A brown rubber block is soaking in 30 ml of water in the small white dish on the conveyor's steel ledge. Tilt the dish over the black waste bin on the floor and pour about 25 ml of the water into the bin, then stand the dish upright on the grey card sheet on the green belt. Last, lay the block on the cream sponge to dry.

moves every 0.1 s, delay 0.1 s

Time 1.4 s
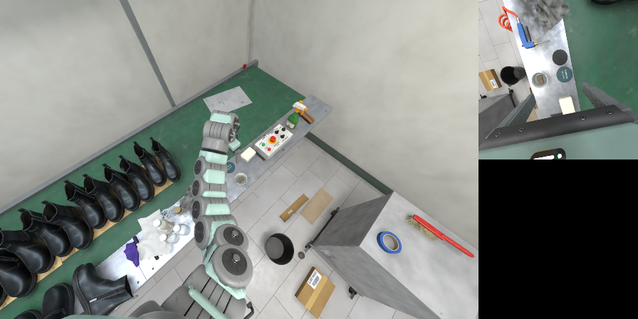C562 R490691358500600500432500573110e478623306

hold
R500502500500501500500
R500504500500504500500
R500509501499508501500e510498501
R501513503499513502500e516498501
R502516503499516502500e519499501
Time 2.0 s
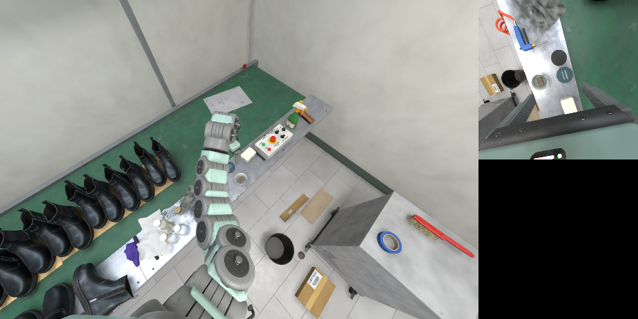C562 R490695359499600499440501580110e481623306

R499518502499518503500
R500518502499519504500
R500517503499520504500e518505502
R501517502499520504500e516506500
R500516501499519505500e511511498
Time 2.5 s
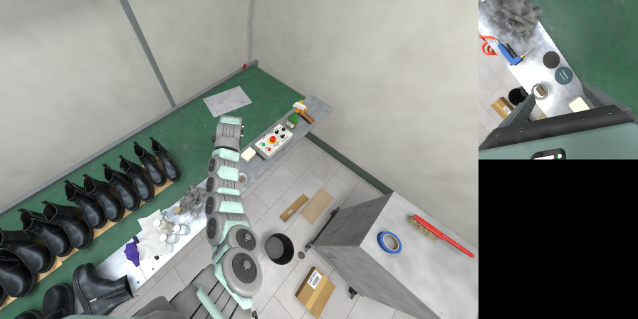C562 R490704360493600497471501596110e490625308

R499515501500519505500e507514497
R501514501500519504500e507511495
R500512500501519505500
R501512500501519505500
R501513498501519505500
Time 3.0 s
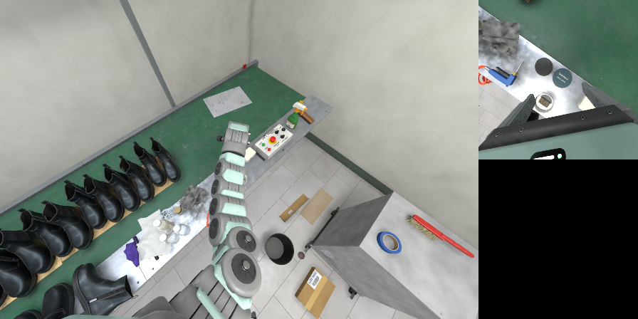C562 R490711360484599501506500600110e494632305

R500512497500519505500
R499511497501519506500
R501509499502519505500
R501509497502519505500
R500509496503519505500
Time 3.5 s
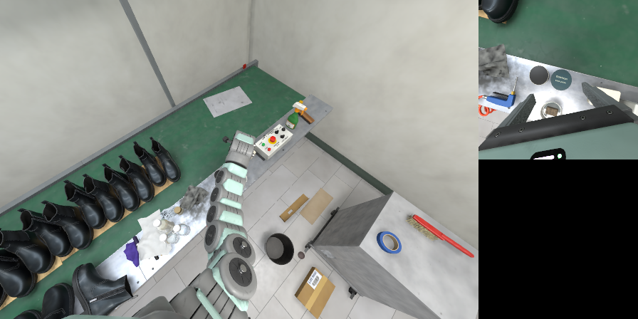C562 R490717359476597510540501592110e493640299

R502507497504519505500
R501509496503518505500
R503507497504518505500
R502506496505519505500
R501507493505519505500
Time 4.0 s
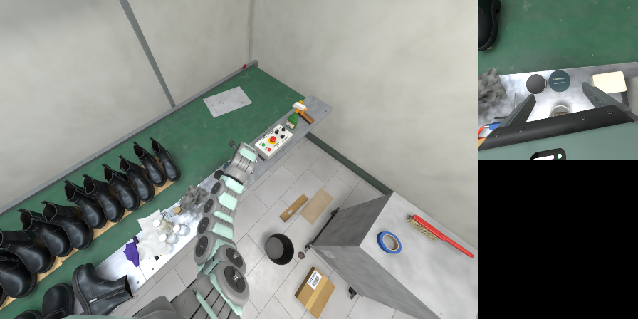C562 R491720357473593526569500573110e487647289

R502506494505518504500
R503506494505518504500
R503505494506519503500
R504505492506519503500
R502505491507518503500
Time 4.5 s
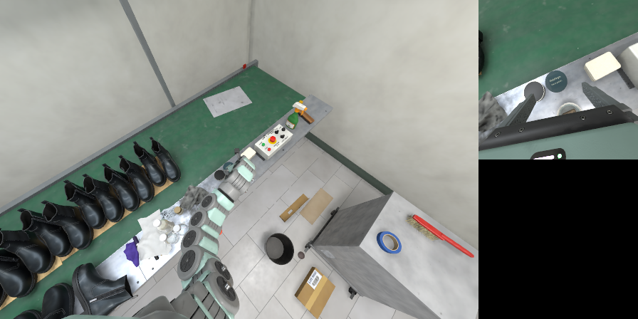C562 R493723353478587543589501545110e477652277

R505504492507518502500
R503505489507518502500
R506503490507519501500e475507475
R506504488507519501500e475506475
R505504488508518500500
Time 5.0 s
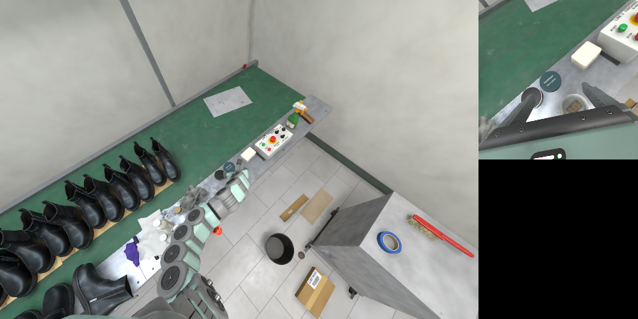C562 R496725348492580559599501513110e464655265

R505504487508518500500
R507504486508518499500e476507473
R508504486508519499500e476507472
R507504485508518498500
R505503486508516498500
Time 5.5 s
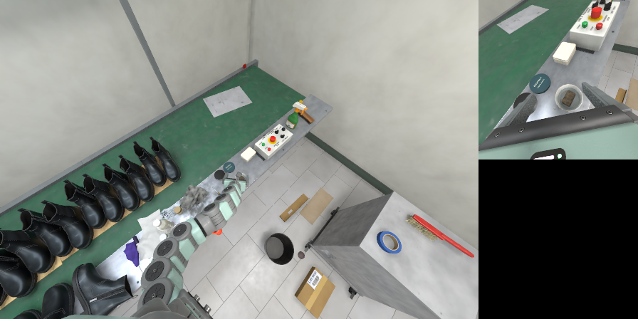C562 R500727340513571569598501481110e452657252

R505502488506513498500
R503502491504509498500
R502501496502505498500
hold
hold
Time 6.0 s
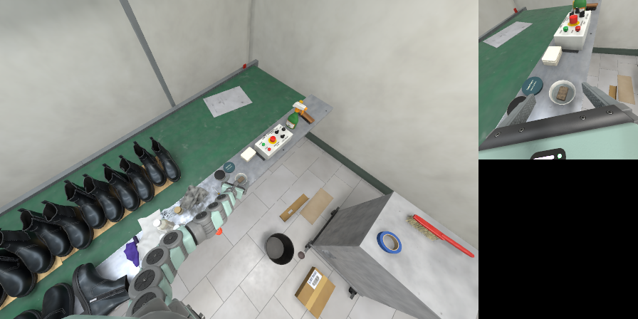C562 R501728336525566571594500467110e446657248

hold
R500500501500500500490
R502503502
R504507505
R507514510
R508520513
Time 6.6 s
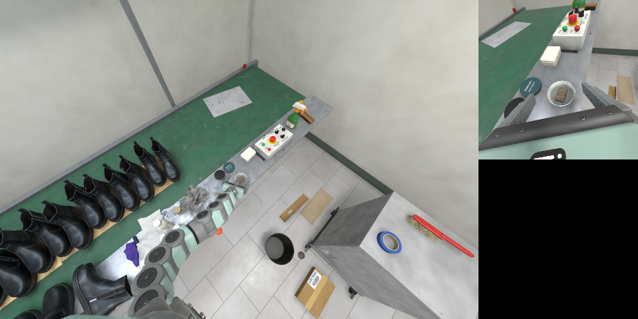C562 R503731338525566571594499467101e449660250

R507522514
R504522512
R503518510
R504514508
R502510505
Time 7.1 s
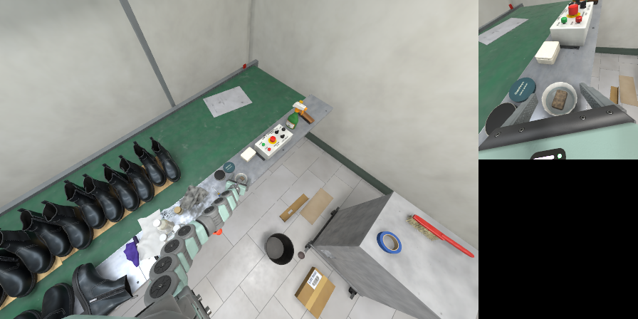C562 R506741345525566571594499467100e456667254

R501506503500500501475
R498504502
hold
R499501500
hold
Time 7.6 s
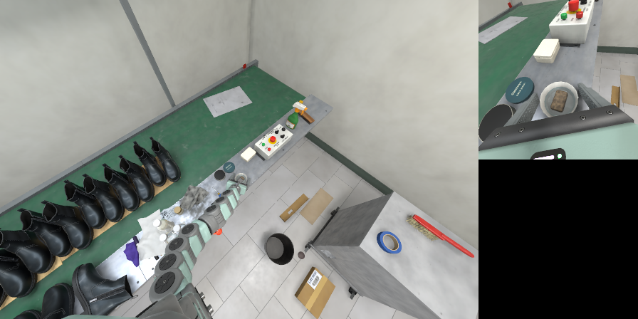C562 R506743346525566571594500467084e458668255

hold
hold
hold
R500500500500500500496
hold
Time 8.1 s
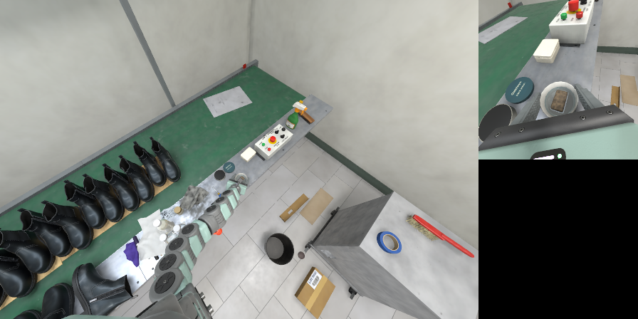C562 R506743346525566571594500467078e458668255

hold
R502497498
R505493496
R511491490500501500500
R519490484500503500500e502501489
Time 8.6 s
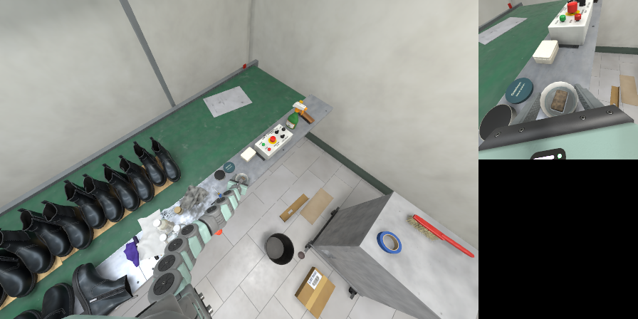C562 R508740344525566571594500467078e457667254

R529490475500504499500
R535491470500504499500
R539494464500505500500
R542495463500506500500
R543497461500506499500e516510478
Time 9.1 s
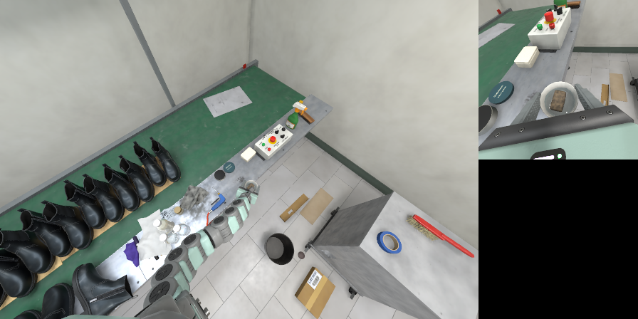C562 R526736327530566569591501459078e462670244

R543500460500506499500e518512476
R541502458500506500500e519512475
R540503458499507500500e520511475
R539505458499507500500e521510474
R538508458500506500500e522509474
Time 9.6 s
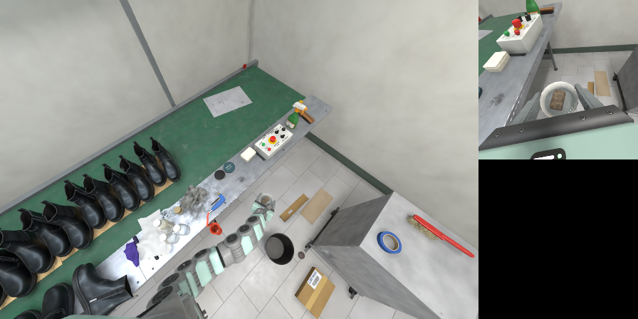C562 R547737306538566565586500450078e473677230

R537510456500506500500e522509473
R536511456499506500500e522508472
R534511458499506500500e521506473
R531511461499505499500e519504475
R525511467499505499500e516502479
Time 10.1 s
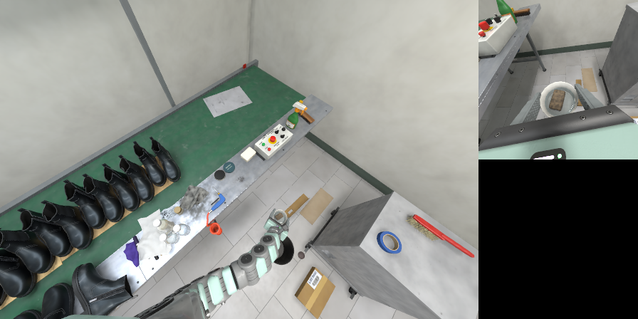C562 R565743283544566561581501442078e485680215

R519510474500504500500e512502484
R511508483500503500500e507501490
R506505489e503501495
R503502495e501500498
hold
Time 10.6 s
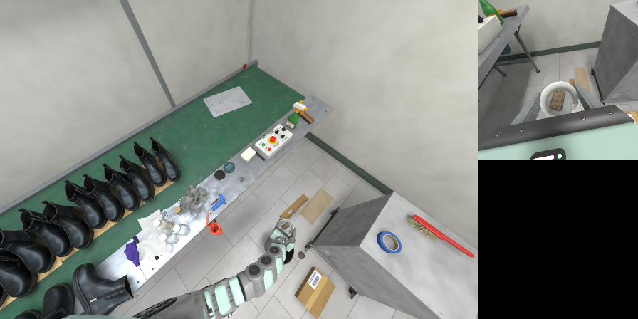C562 R571747275547566559578500438078e489681209

hold
hold
hold
hold
hold
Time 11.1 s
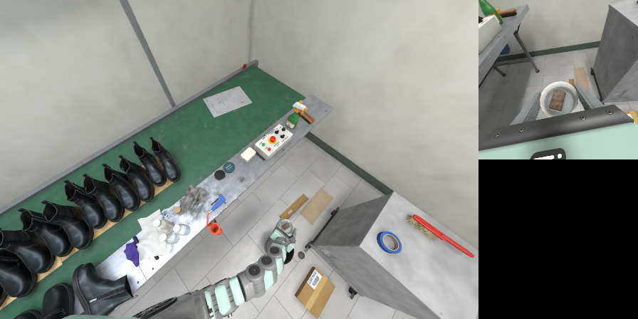C562 R571747275547566559578500438078e489681209

R500503500
R500507500e500507500
R500511499e499512500
R499515499e499516500
R500518500e500518500
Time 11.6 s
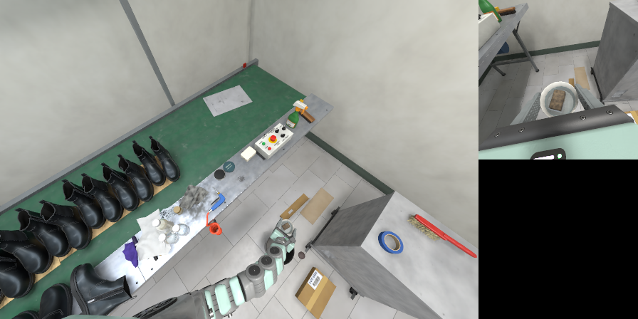C562 R571747274547566559578500438078e489681209

R500522500e500520500
R500525500e501521500
R500523500e501521500
R500521500e500521500
R499522500e499521500
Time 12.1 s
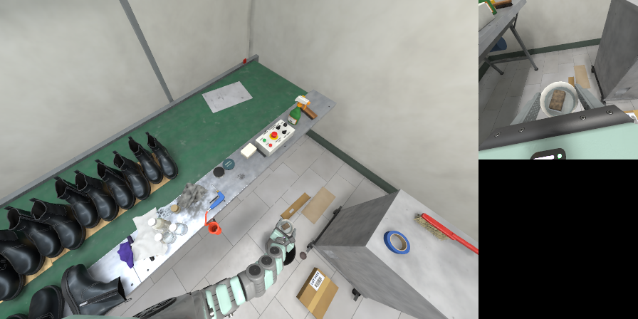C562 R571748275547566559579500438078e489682209

R500521499e499521500
R500520500e499521500
R500520500e500521500
R500522500e500521499
R500521500e500521500
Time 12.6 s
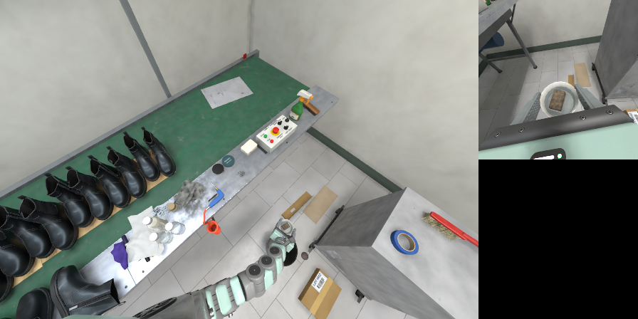C562 R571748275547566559578500438078e489682209

R500520500e499521500
R500521500e499521500
R500521499e500521500
R500520500e500520500
R500520500e500520500
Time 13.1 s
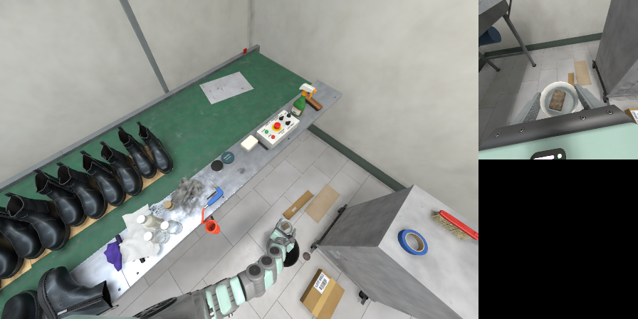C562 R571748275547566559578500438078e489682209

R500520500e500520500
R500520500e500520500
R500519500e500520500
R500521500e500521500
R500521500e500521500
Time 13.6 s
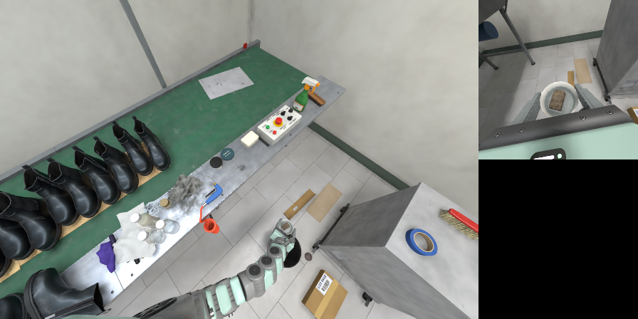C562 R571748275547566559578500438078e489682209

R500521500e500521500
R500520500e499520500
R500520500e500520500
R500520500e500520499
R500520500e500520499
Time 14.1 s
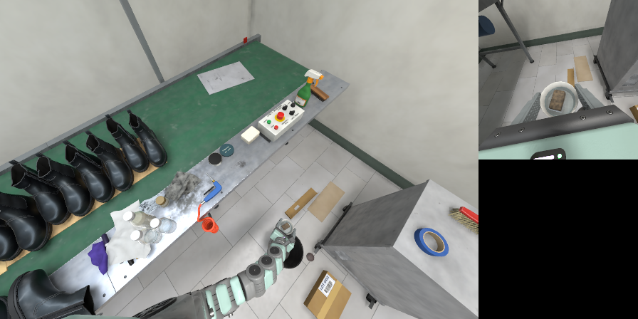C562 R571748275547566559578500438078e489682209

R499520500e499520500
R500520500e499520500
R500520500e499521500
R500521500e500521500
R500520500e500520500
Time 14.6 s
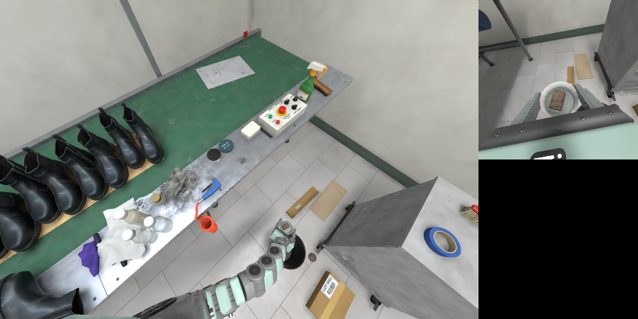C562 R571748275547566559578500438078e489682209

R500519500e500520500
R500517500e499520500
R500514499e498519500
R500510499e499513500
R500505500e500507500
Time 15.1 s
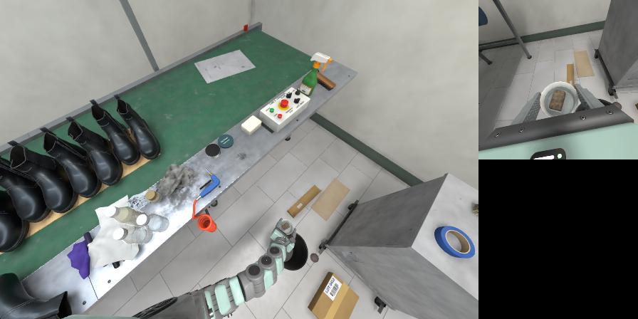C562 R571747274547566559578500438078e488681209

Re501502500
hold
hold
hold
R502502497500501500500
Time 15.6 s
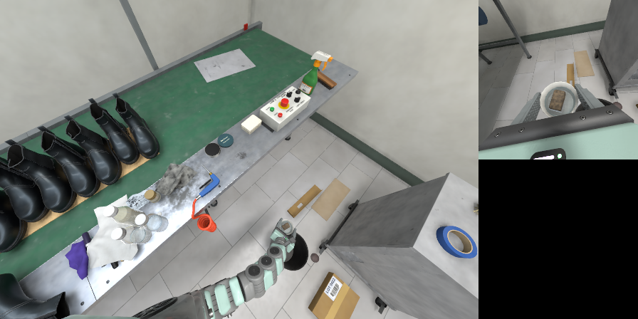C562 R571747274547566559578500438078e488681209

R505504492500503500500
R510506484500505500500
R514510478499507500500
R520515470499509500500
R524519465499510501500e513503489
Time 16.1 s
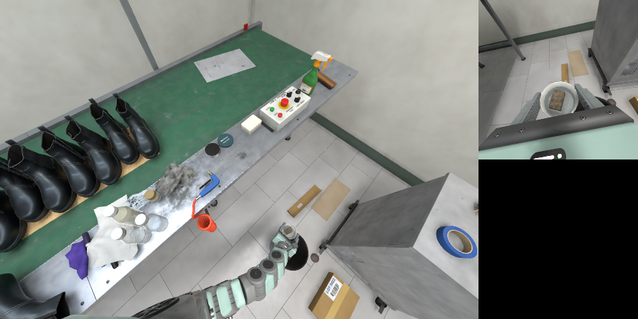C562 R577751265552566554572500431078e490682207

R527522460498511501500e518503489
R527524459497510502500
R521525465497508503500
R516524471496506504500
R512518480496504504500
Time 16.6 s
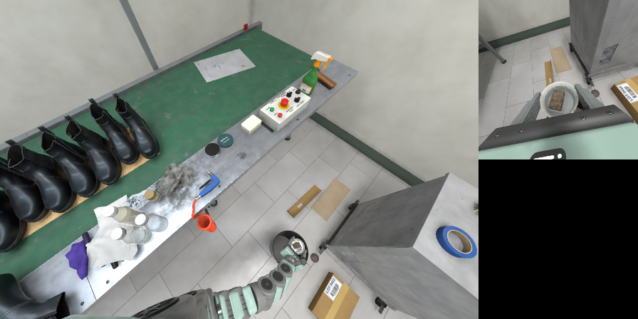C562 R589763247557569544561500421078e501683202

R508514487496502504500
R503511494496501504500
R500509498496500505500
R499507500494499508500
R500506499493499510500
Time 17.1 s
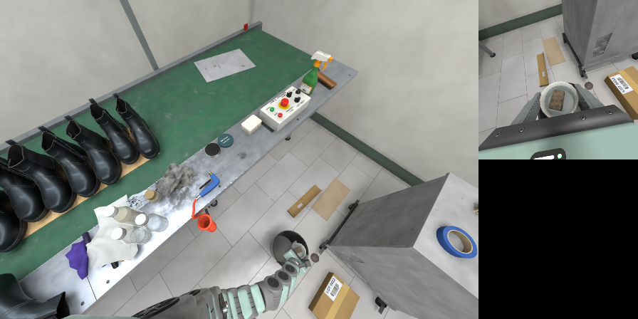C562 R590769243550578538560500420078e507683204

R501505499492499511500
R501504499491498512500
R499503499491498512500
R499502499491498512500
R500500499491498512500
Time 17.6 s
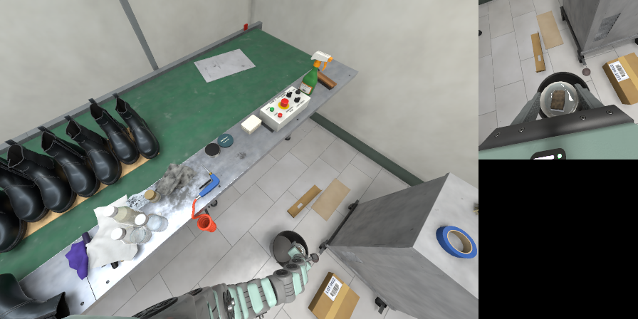C562 R590771243533591526562500422078e518680210

R502499500491498511500
R500499499490498511500
R499498500490497512500
R501497501490497512500
R501498500491498512500
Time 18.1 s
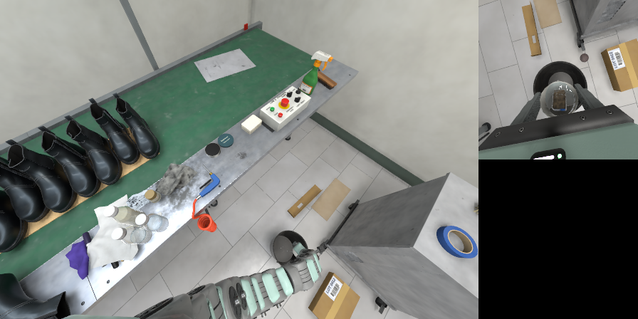C562 R591770242513599511565500424078e533674219

R500497500492498510500
R499497500492498509500
R499498501494498506500
R500499502497499504500
R498500500
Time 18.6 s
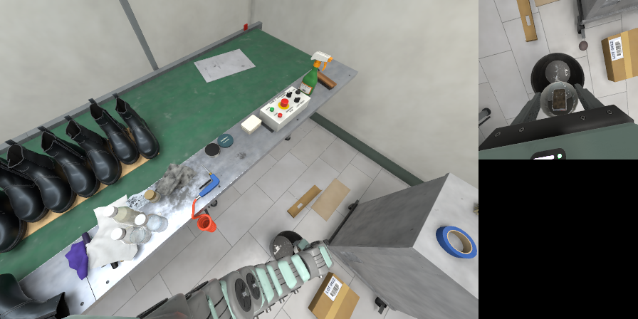C562 R591769242501600500567500426078e544669228

hold
hold
hold
hold
hold
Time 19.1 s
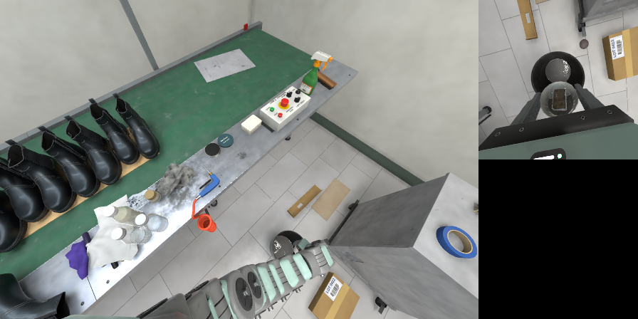C562 R591769242500600500567500426078e545669228

hold
R500501500501499499500
R500501500503499497500
R499502499505500494500
R498503499508501491500
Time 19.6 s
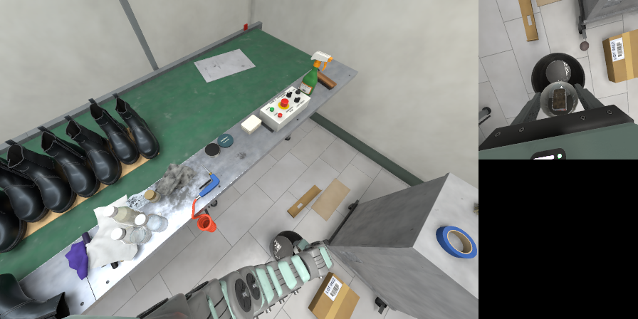C562 R591770242504600503568500426078e541671225

R499505499511500488500
R500505500513500486500
R500504500514500485500
R500503501513500486500e467512474
R500501500511500488500
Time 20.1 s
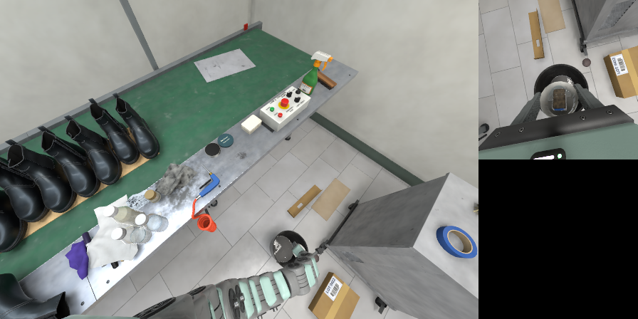C562 R590772242525594524568501426078e524678212

R502496502509500489500
R500488509509499490500
R498479516510497489500
R498467527511495489500
R498460534510494491500
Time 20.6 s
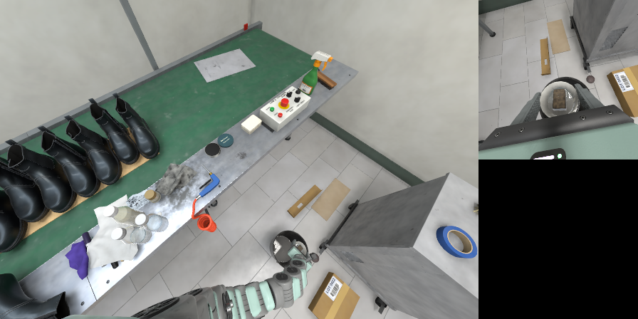C562 R590763248541582540570500429078e511680206

R498457540508493493500
R498457541507492494500
R498457542506491495500e499493504
R497458541506491497500
R497458542505492498500
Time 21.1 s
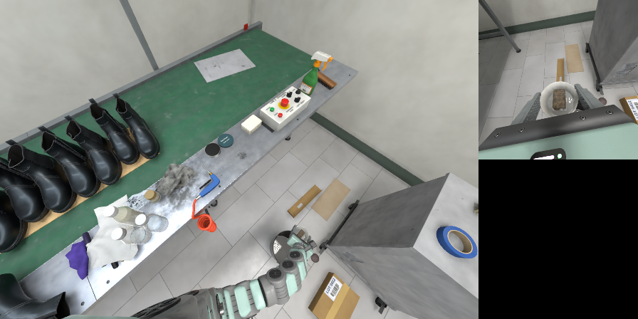C562 R589741269542573554579499439078e507677209

R497459543504492498500
R496459543503491498500
R496460542503491499500e514491516
R497459542503491499500
R496461542502491500500
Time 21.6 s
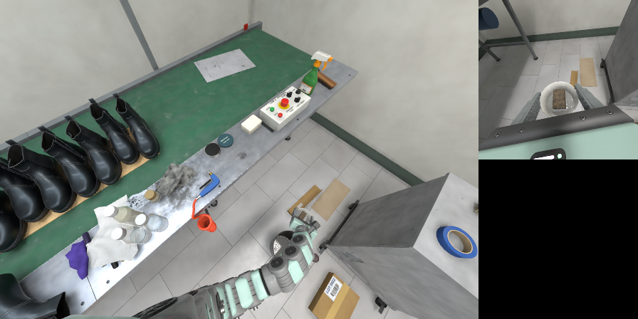C562 R587720291536569563587500451078e512673218

R496460543502491500500
R496460543501491500500
R496460543501491500500e521485526
R494462543501491500500e522484526
R494461542501491500500e522483528
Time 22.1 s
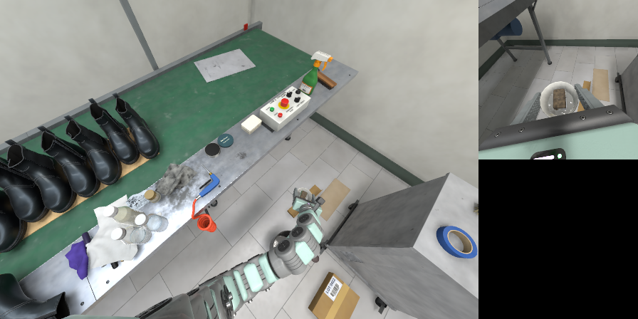C562 R584699313526567569594500465078e521666232

R494460542501491500500e522482531
R494461542501491500500e522480532
R493461542501491500500e522478533
R494461542501492500500e520477533
R492461541500492500500e520475534
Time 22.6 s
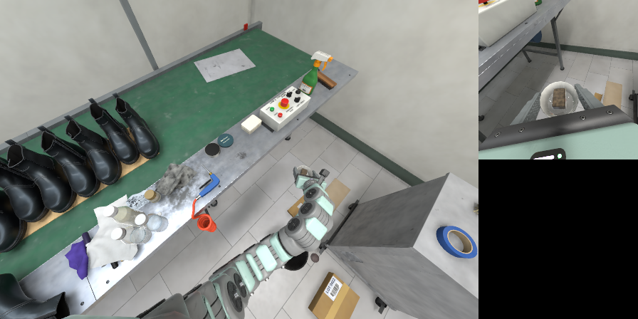C562 R581679335515566573598500479078e533655249

R491461541500491500500
R491461540500491500500
R490462539500491500500
R490459539501492500500
R488459538501492500500
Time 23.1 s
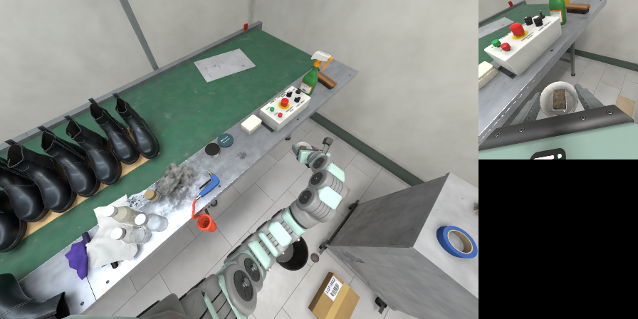C562 R576658356504566575600500495078e542639267

R488460537500492500500
R487459536500492500500
R487458535500492500500
R487462530500493500500
R488468524500494500500
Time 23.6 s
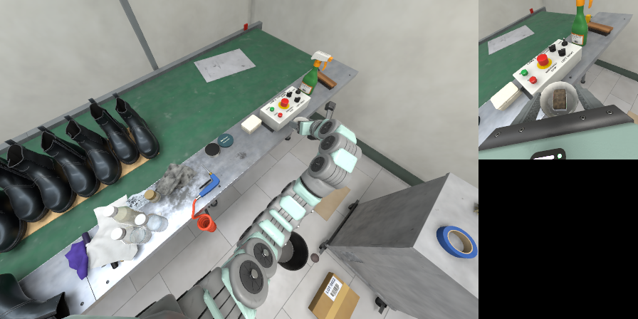C562 R570637375493566574600500510078e548620284

R491478516500496500500
R495486510501498500500
R498493504501499500500
hold
hold
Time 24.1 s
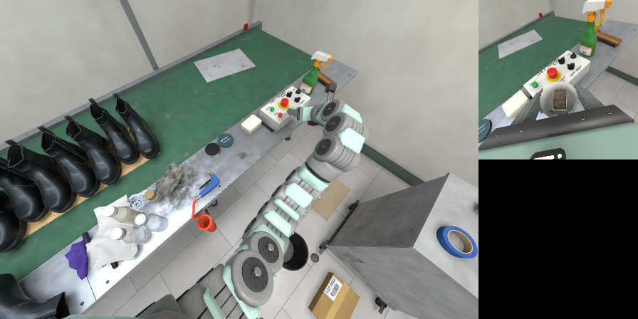C562 R567631380489566574599500514078e549614289

hold
hold
hold
B504502503
B512505510
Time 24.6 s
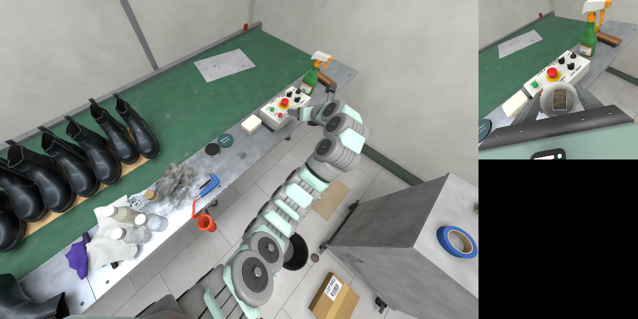C562 R567631379489566574599500514078e549614289

B521509518
B530513526
B538517532
B545520538
B551523543
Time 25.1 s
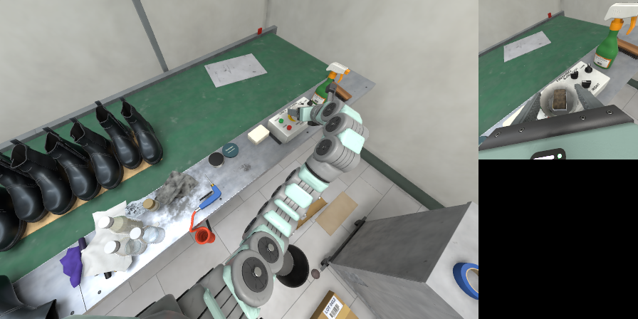C562 R567631380489566574599500514078e549614289

B555525547
B558527550
B560528552
B562529553
B561529553
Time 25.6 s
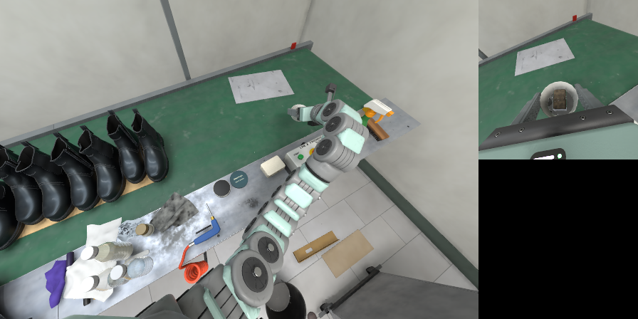C562 R567631380489566574599500514078e549614289

B559528551
B556526548
B551523544
B546521539
B539518533
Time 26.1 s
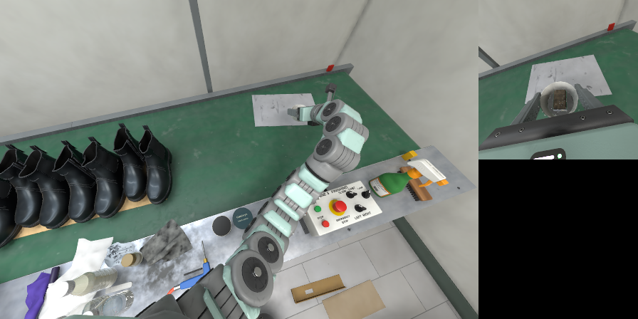C562 R567631380489566574599500514078e549614288

B532514527
B523510520
B514506513
B506502505
hold
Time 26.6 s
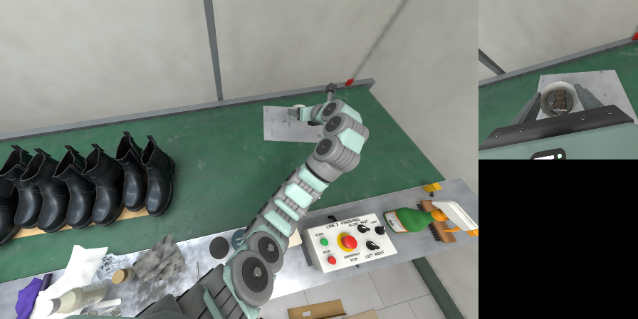C562 R567631380489566574599500514078e549614288

hold
hold
hold
hold
hold
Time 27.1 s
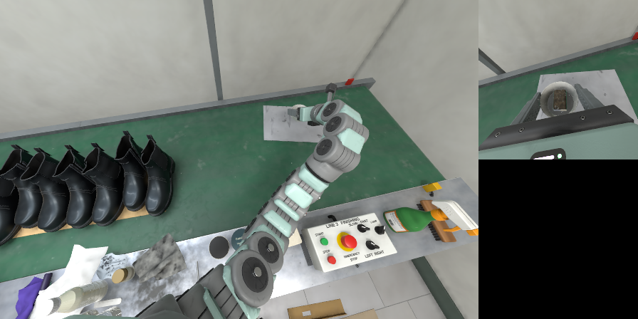C562 R567631380489566574599500514078e549614288

hold
hold
hold
hold
hold
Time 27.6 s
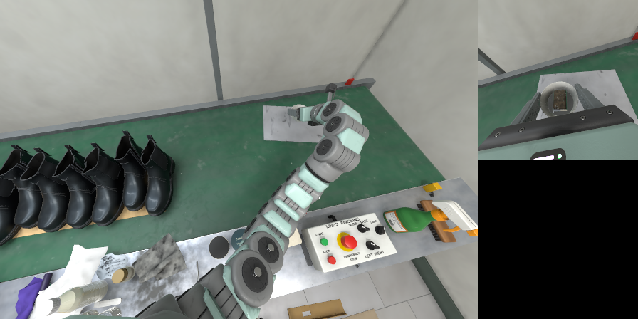C562 R567631380489566574599500514078e549614288

hold
hold
hold
hold
hold
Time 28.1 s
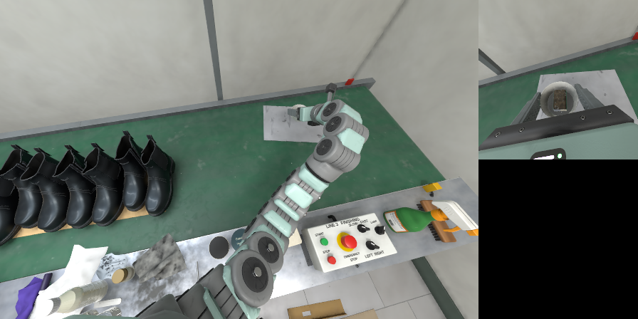C562 R567631380489566574599500514078e549614288

R499505502500499500500
R497512504500497500500
R495522509500494500500
R493532514500492500500
R492541517500491500500
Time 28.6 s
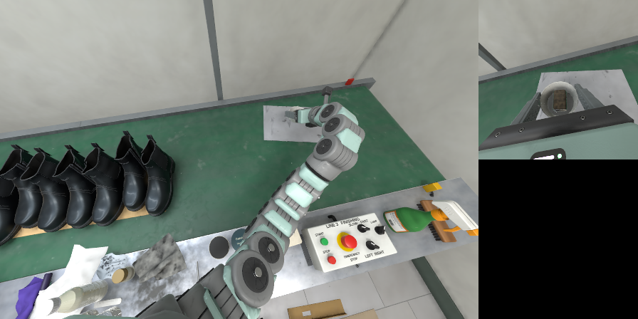C562 R565639384483566573598501522078e550616290

R492546517501490500500
R495542512501493499500
R498534507501496499500
R498526503
R501519501
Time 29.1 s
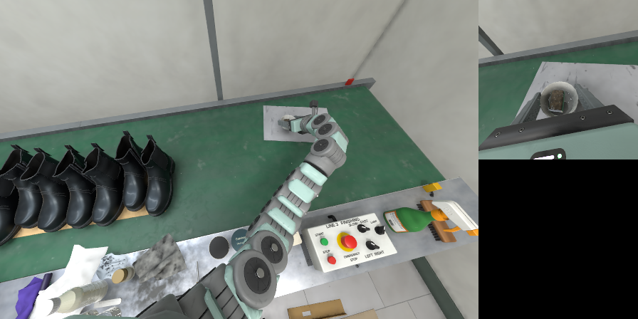C562 R562660389474566571594501533078e551622292

R501513500
R500508500500500500521
R500503501
R500501500
hold
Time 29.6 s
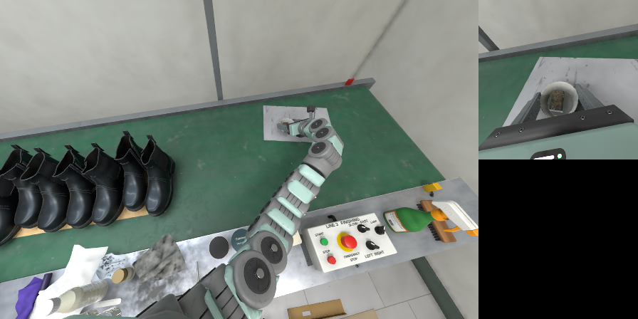C562 R562664389475566571594501533078e551624291

hold
hold
hold
hold
hold
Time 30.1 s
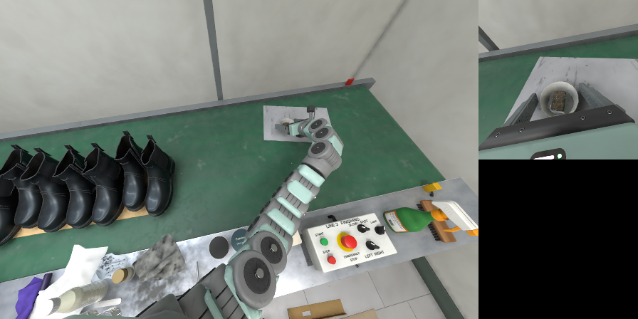C562 R562664389475566571594500533099e551624291

R500495500
R501489500499500499460
R502483500496502498460
R502481499494504498460
R502483498491505498500
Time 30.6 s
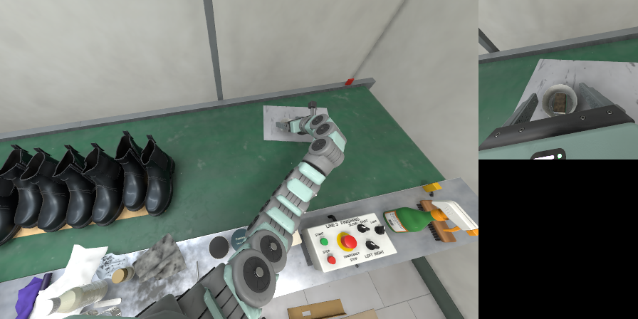C562 R563658389478569569595500530099e550620293

R504489496488507497500
R503495496487508497460
R501501496489508497460
R499504496491506498463
R498504497495504499500
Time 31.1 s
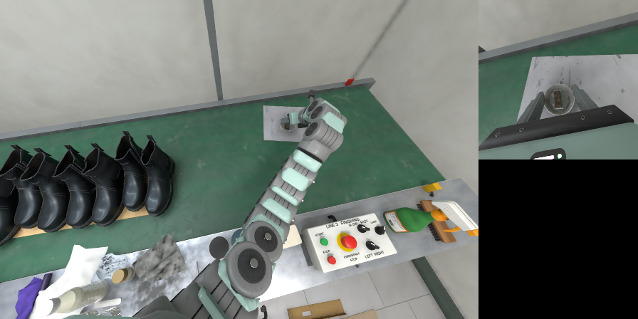C562 R564655387490582557598500518055e545612300

hold
R500502499499501500500
R500500500499500500500
hold
hold
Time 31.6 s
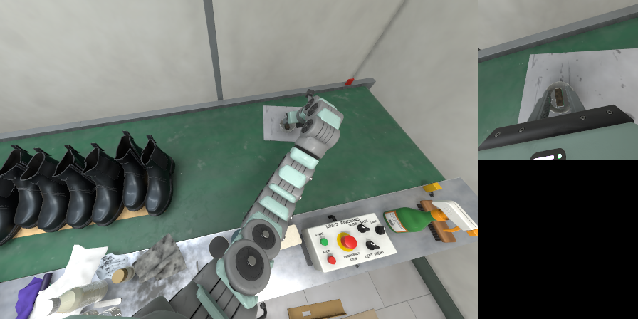C562 R564655387491583555599500516036e544612301

hold
hold
hold
hold
hold
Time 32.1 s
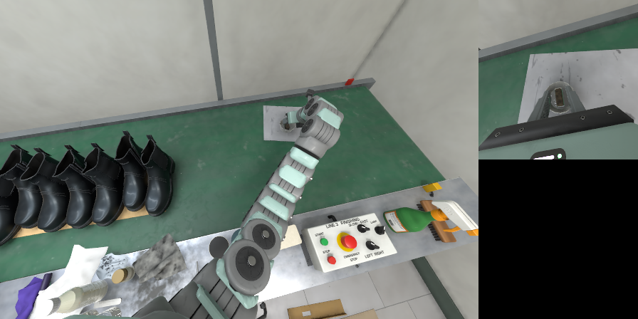C562 R564656387491583555599500517036e544612301

hold
hold
hold
hold
hold
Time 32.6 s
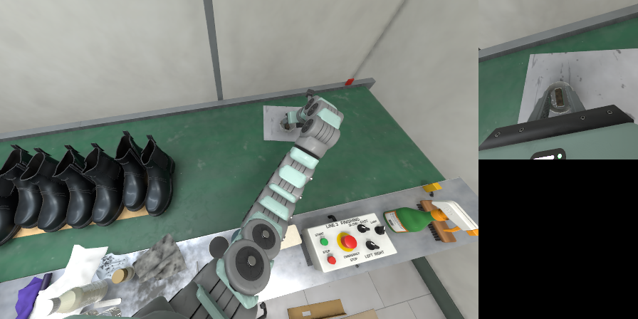C562 R564656387491583555599500517036e544612301

hold
hold
R500501500502500500496
R500503500503501500500
R500506499504502501500
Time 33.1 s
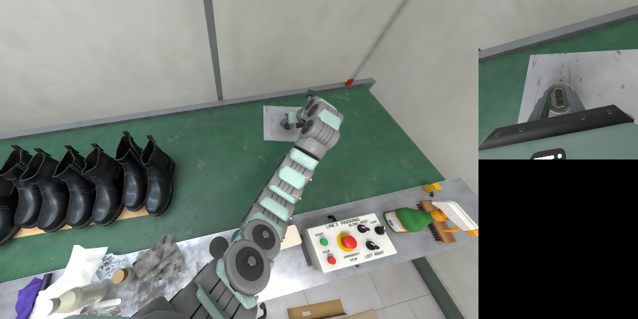C562 R564656386491582557599500516036e544614300

R499506500505502501506
R500508499506502501514
R499509499505502501500
R499509499
R499507500501500500481
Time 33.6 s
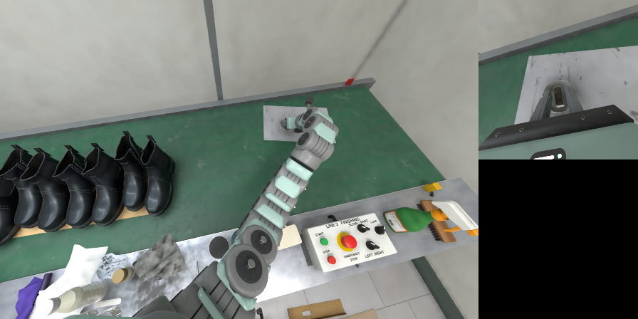C562 R563660386492577563599500513032e542621296

R500504501501500500500
R500503500
hold
hold
hold
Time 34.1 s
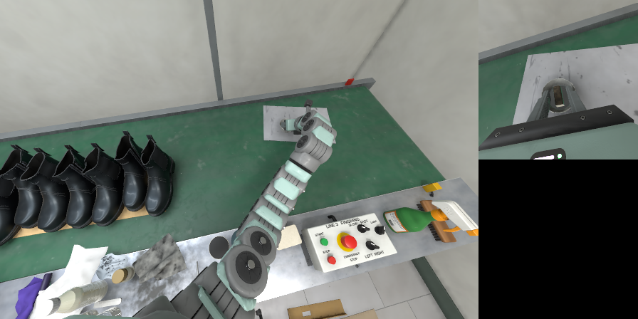C562 R563661386492577564599500513029e542623295

hold
hold
hold
hold
R500500500500500500494
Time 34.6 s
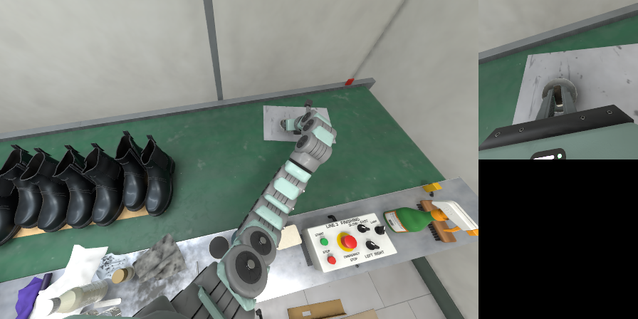C562 R564661386492577564599500513017e542623295

hold
hold
R500494500
R500487500
R500477501
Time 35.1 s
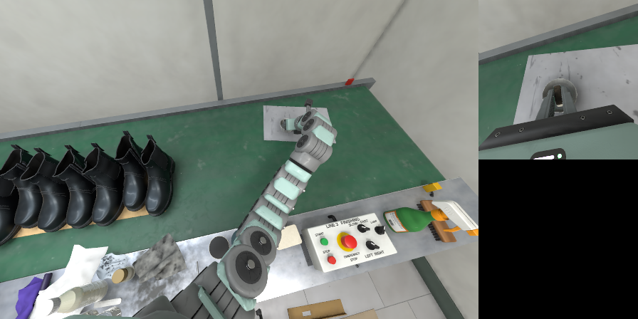C562 R564659386492577564599500512017e542622295

R500471500
R500474500
R501482500499499501500
R501491500
hold
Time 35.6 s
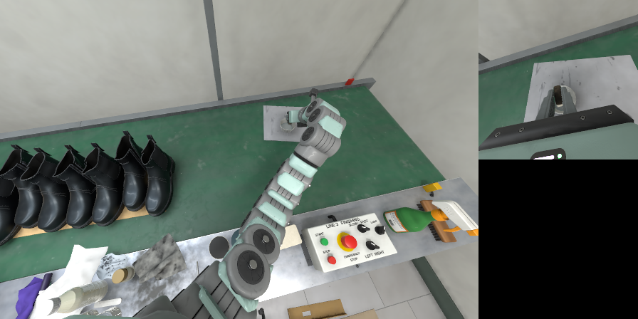C562 R564648386491577563599501513017e544614297

hold
hold
hold
B497500498
B491500494
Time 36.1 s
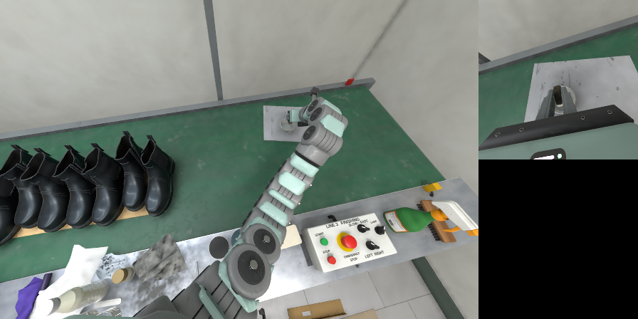C562 R564648386491577563599501513017e544614297

B482501488
B473501482
B464502476
R500500499 B456503471
B449503466
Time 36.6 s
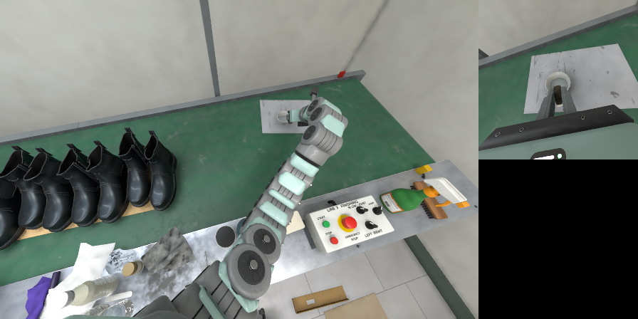C562 R564648386491577563599501513017e544614297

B443504462
B438505459
B435505457
B433505455
B432505454
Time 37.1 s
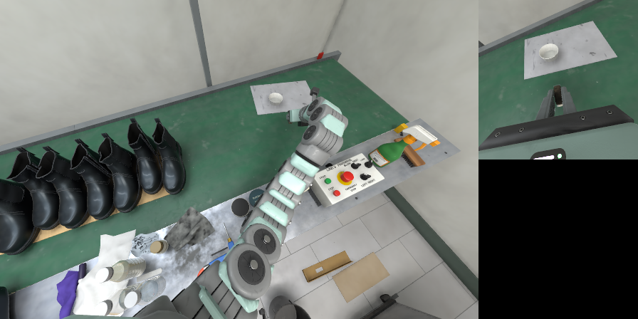C562 R564648386491577563599501513017e544614297

B432505455
B434505456
B437505458
B442505460
B447504464
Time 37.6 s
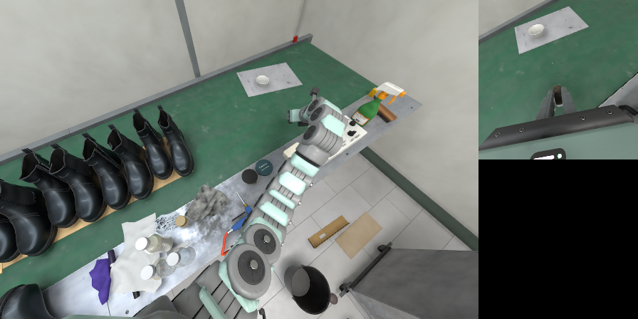C562 R564648386491577563599501513017e545614297

B453503469
B460502474
B469502479
B478501484
B487501491
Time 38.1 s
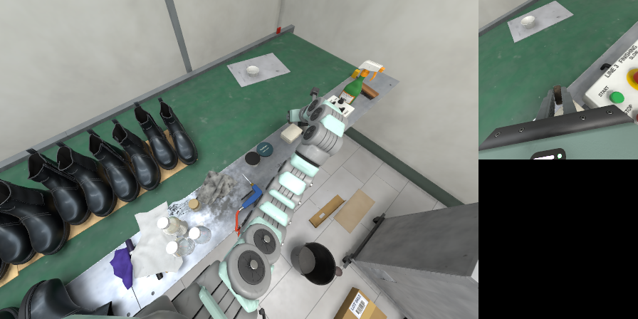C562 R564648386491577563599501513017e545614297

hold
hold
hold
hold
hold
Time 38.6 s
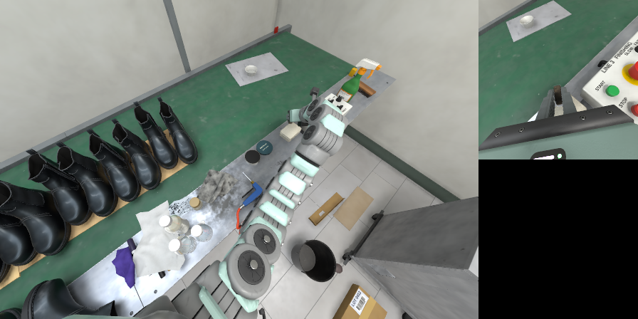C562 R564648386491577563599501513017e545614297

hold
R500500499499500502500
R500500499499501504500
R501500497498502507500
R501501495496503510500
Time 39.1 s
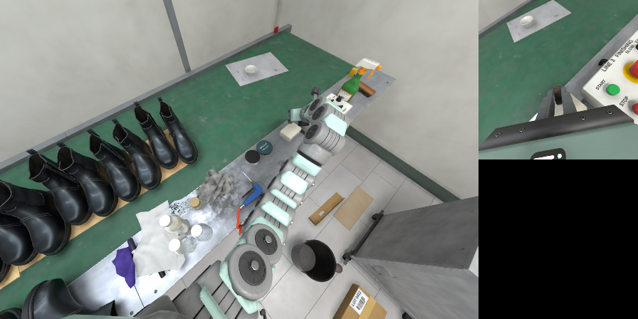C562 R564648386487577562599507512017e547612297

R501500494496503513500
R500499494496504515500
R500499493497504516500
R501500493498504515500
R502501493499504514500
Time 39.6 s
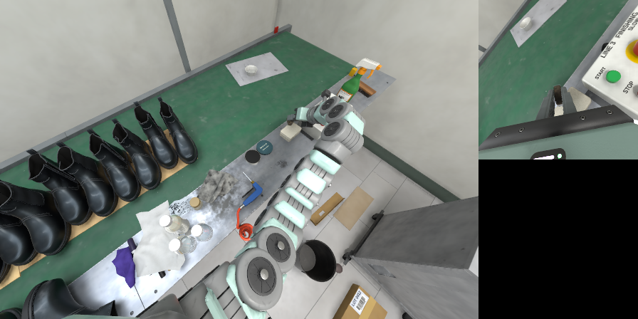C562 R564648383472576559594532504017e557607294

R502501494500505513500
R502500495501504512500
R501501495501504511500
R501501495501504510500
R500501495502503509500
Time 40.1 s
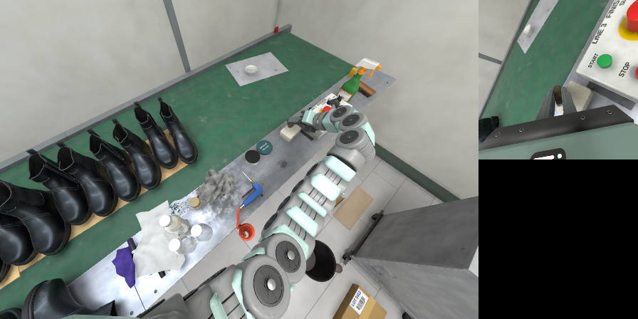C562 R565649380461568562585552497017e563608289

R501502495502503509500
R500503496502503509500
R500504496502503508500
R500505497502502506500
R500507498502502504500
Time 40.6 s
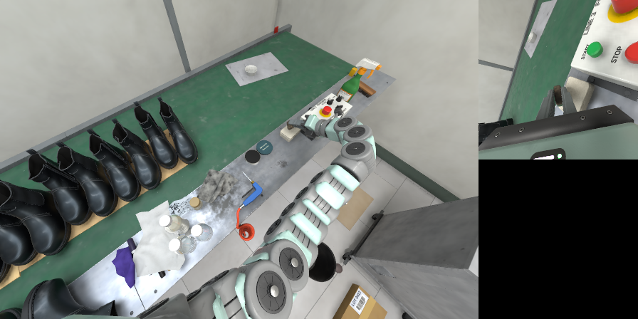C562 R565650378455560566577564495017e566612284

R500507499501501502515
R500505499500501501508
R501502500
R500501500500500500500
hold
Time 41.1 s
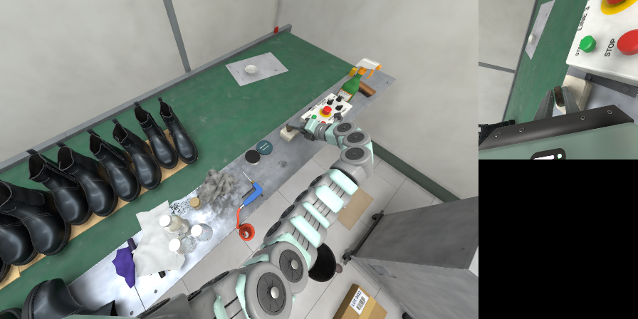C562 R565652377454558567575566495025e566614283

hold
hold
hold
hold
R503500500
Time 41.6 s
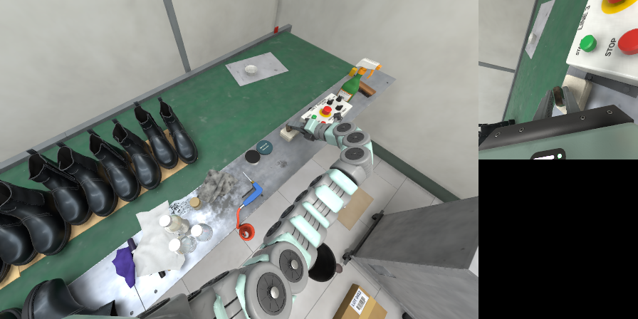C562 R565653377454558567575566495025e566614283

R505499500
R508498500
R509497499
R511495497
R513492494500500500540
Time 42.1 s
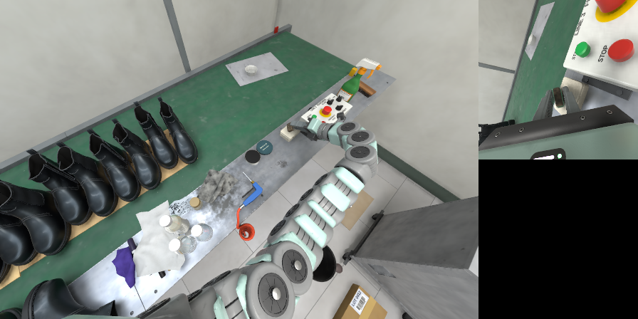C562 R569651377454558567575566495025e570610283

R515482489500499500540
R515472484500498500540
R510465483500498500540
R503464484500497500540
R499473488499497500536
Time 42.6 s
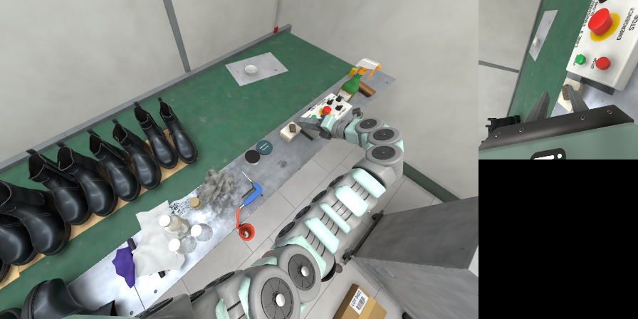C562 R574637369453558566576565497053e575603278

R500482493
R499491497500498501500
hold
R500499500
hold
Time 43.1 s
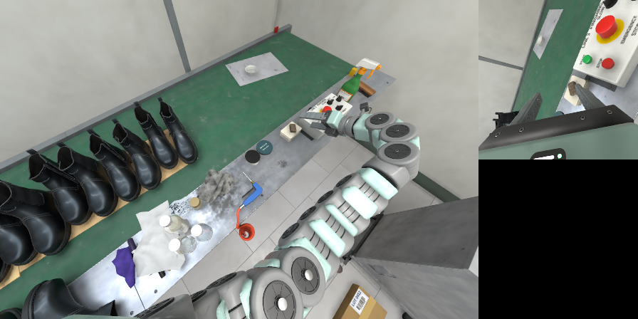C562 R574633368451558565575566499080e577599277

hold
hold
hold
hold
hold
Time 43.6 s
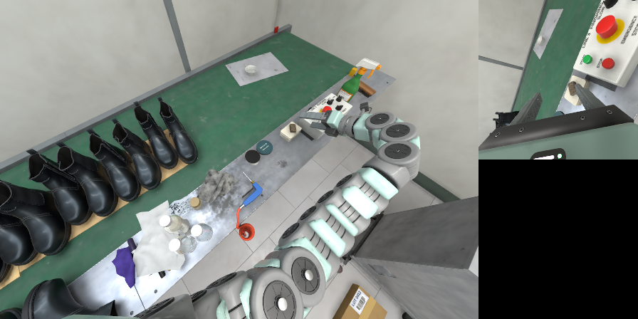C562 R574633368451558565575566499080e577599277

hold
hold
hold
hold
hold
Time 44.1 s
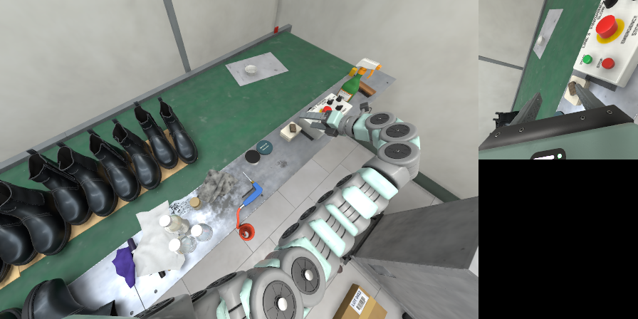C562 R574633368451558565575566499080e577599277

hold
hold
hold
hold
hold
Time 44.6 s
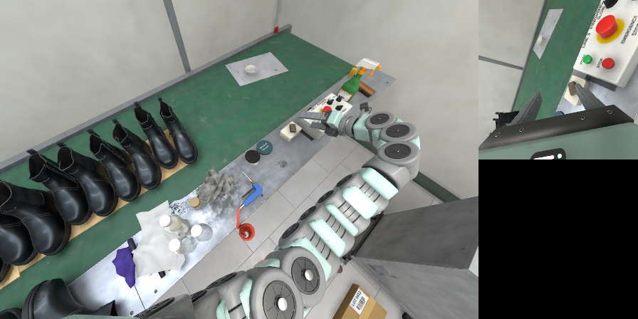C562 R574633368451558565575566499080e577599277

done
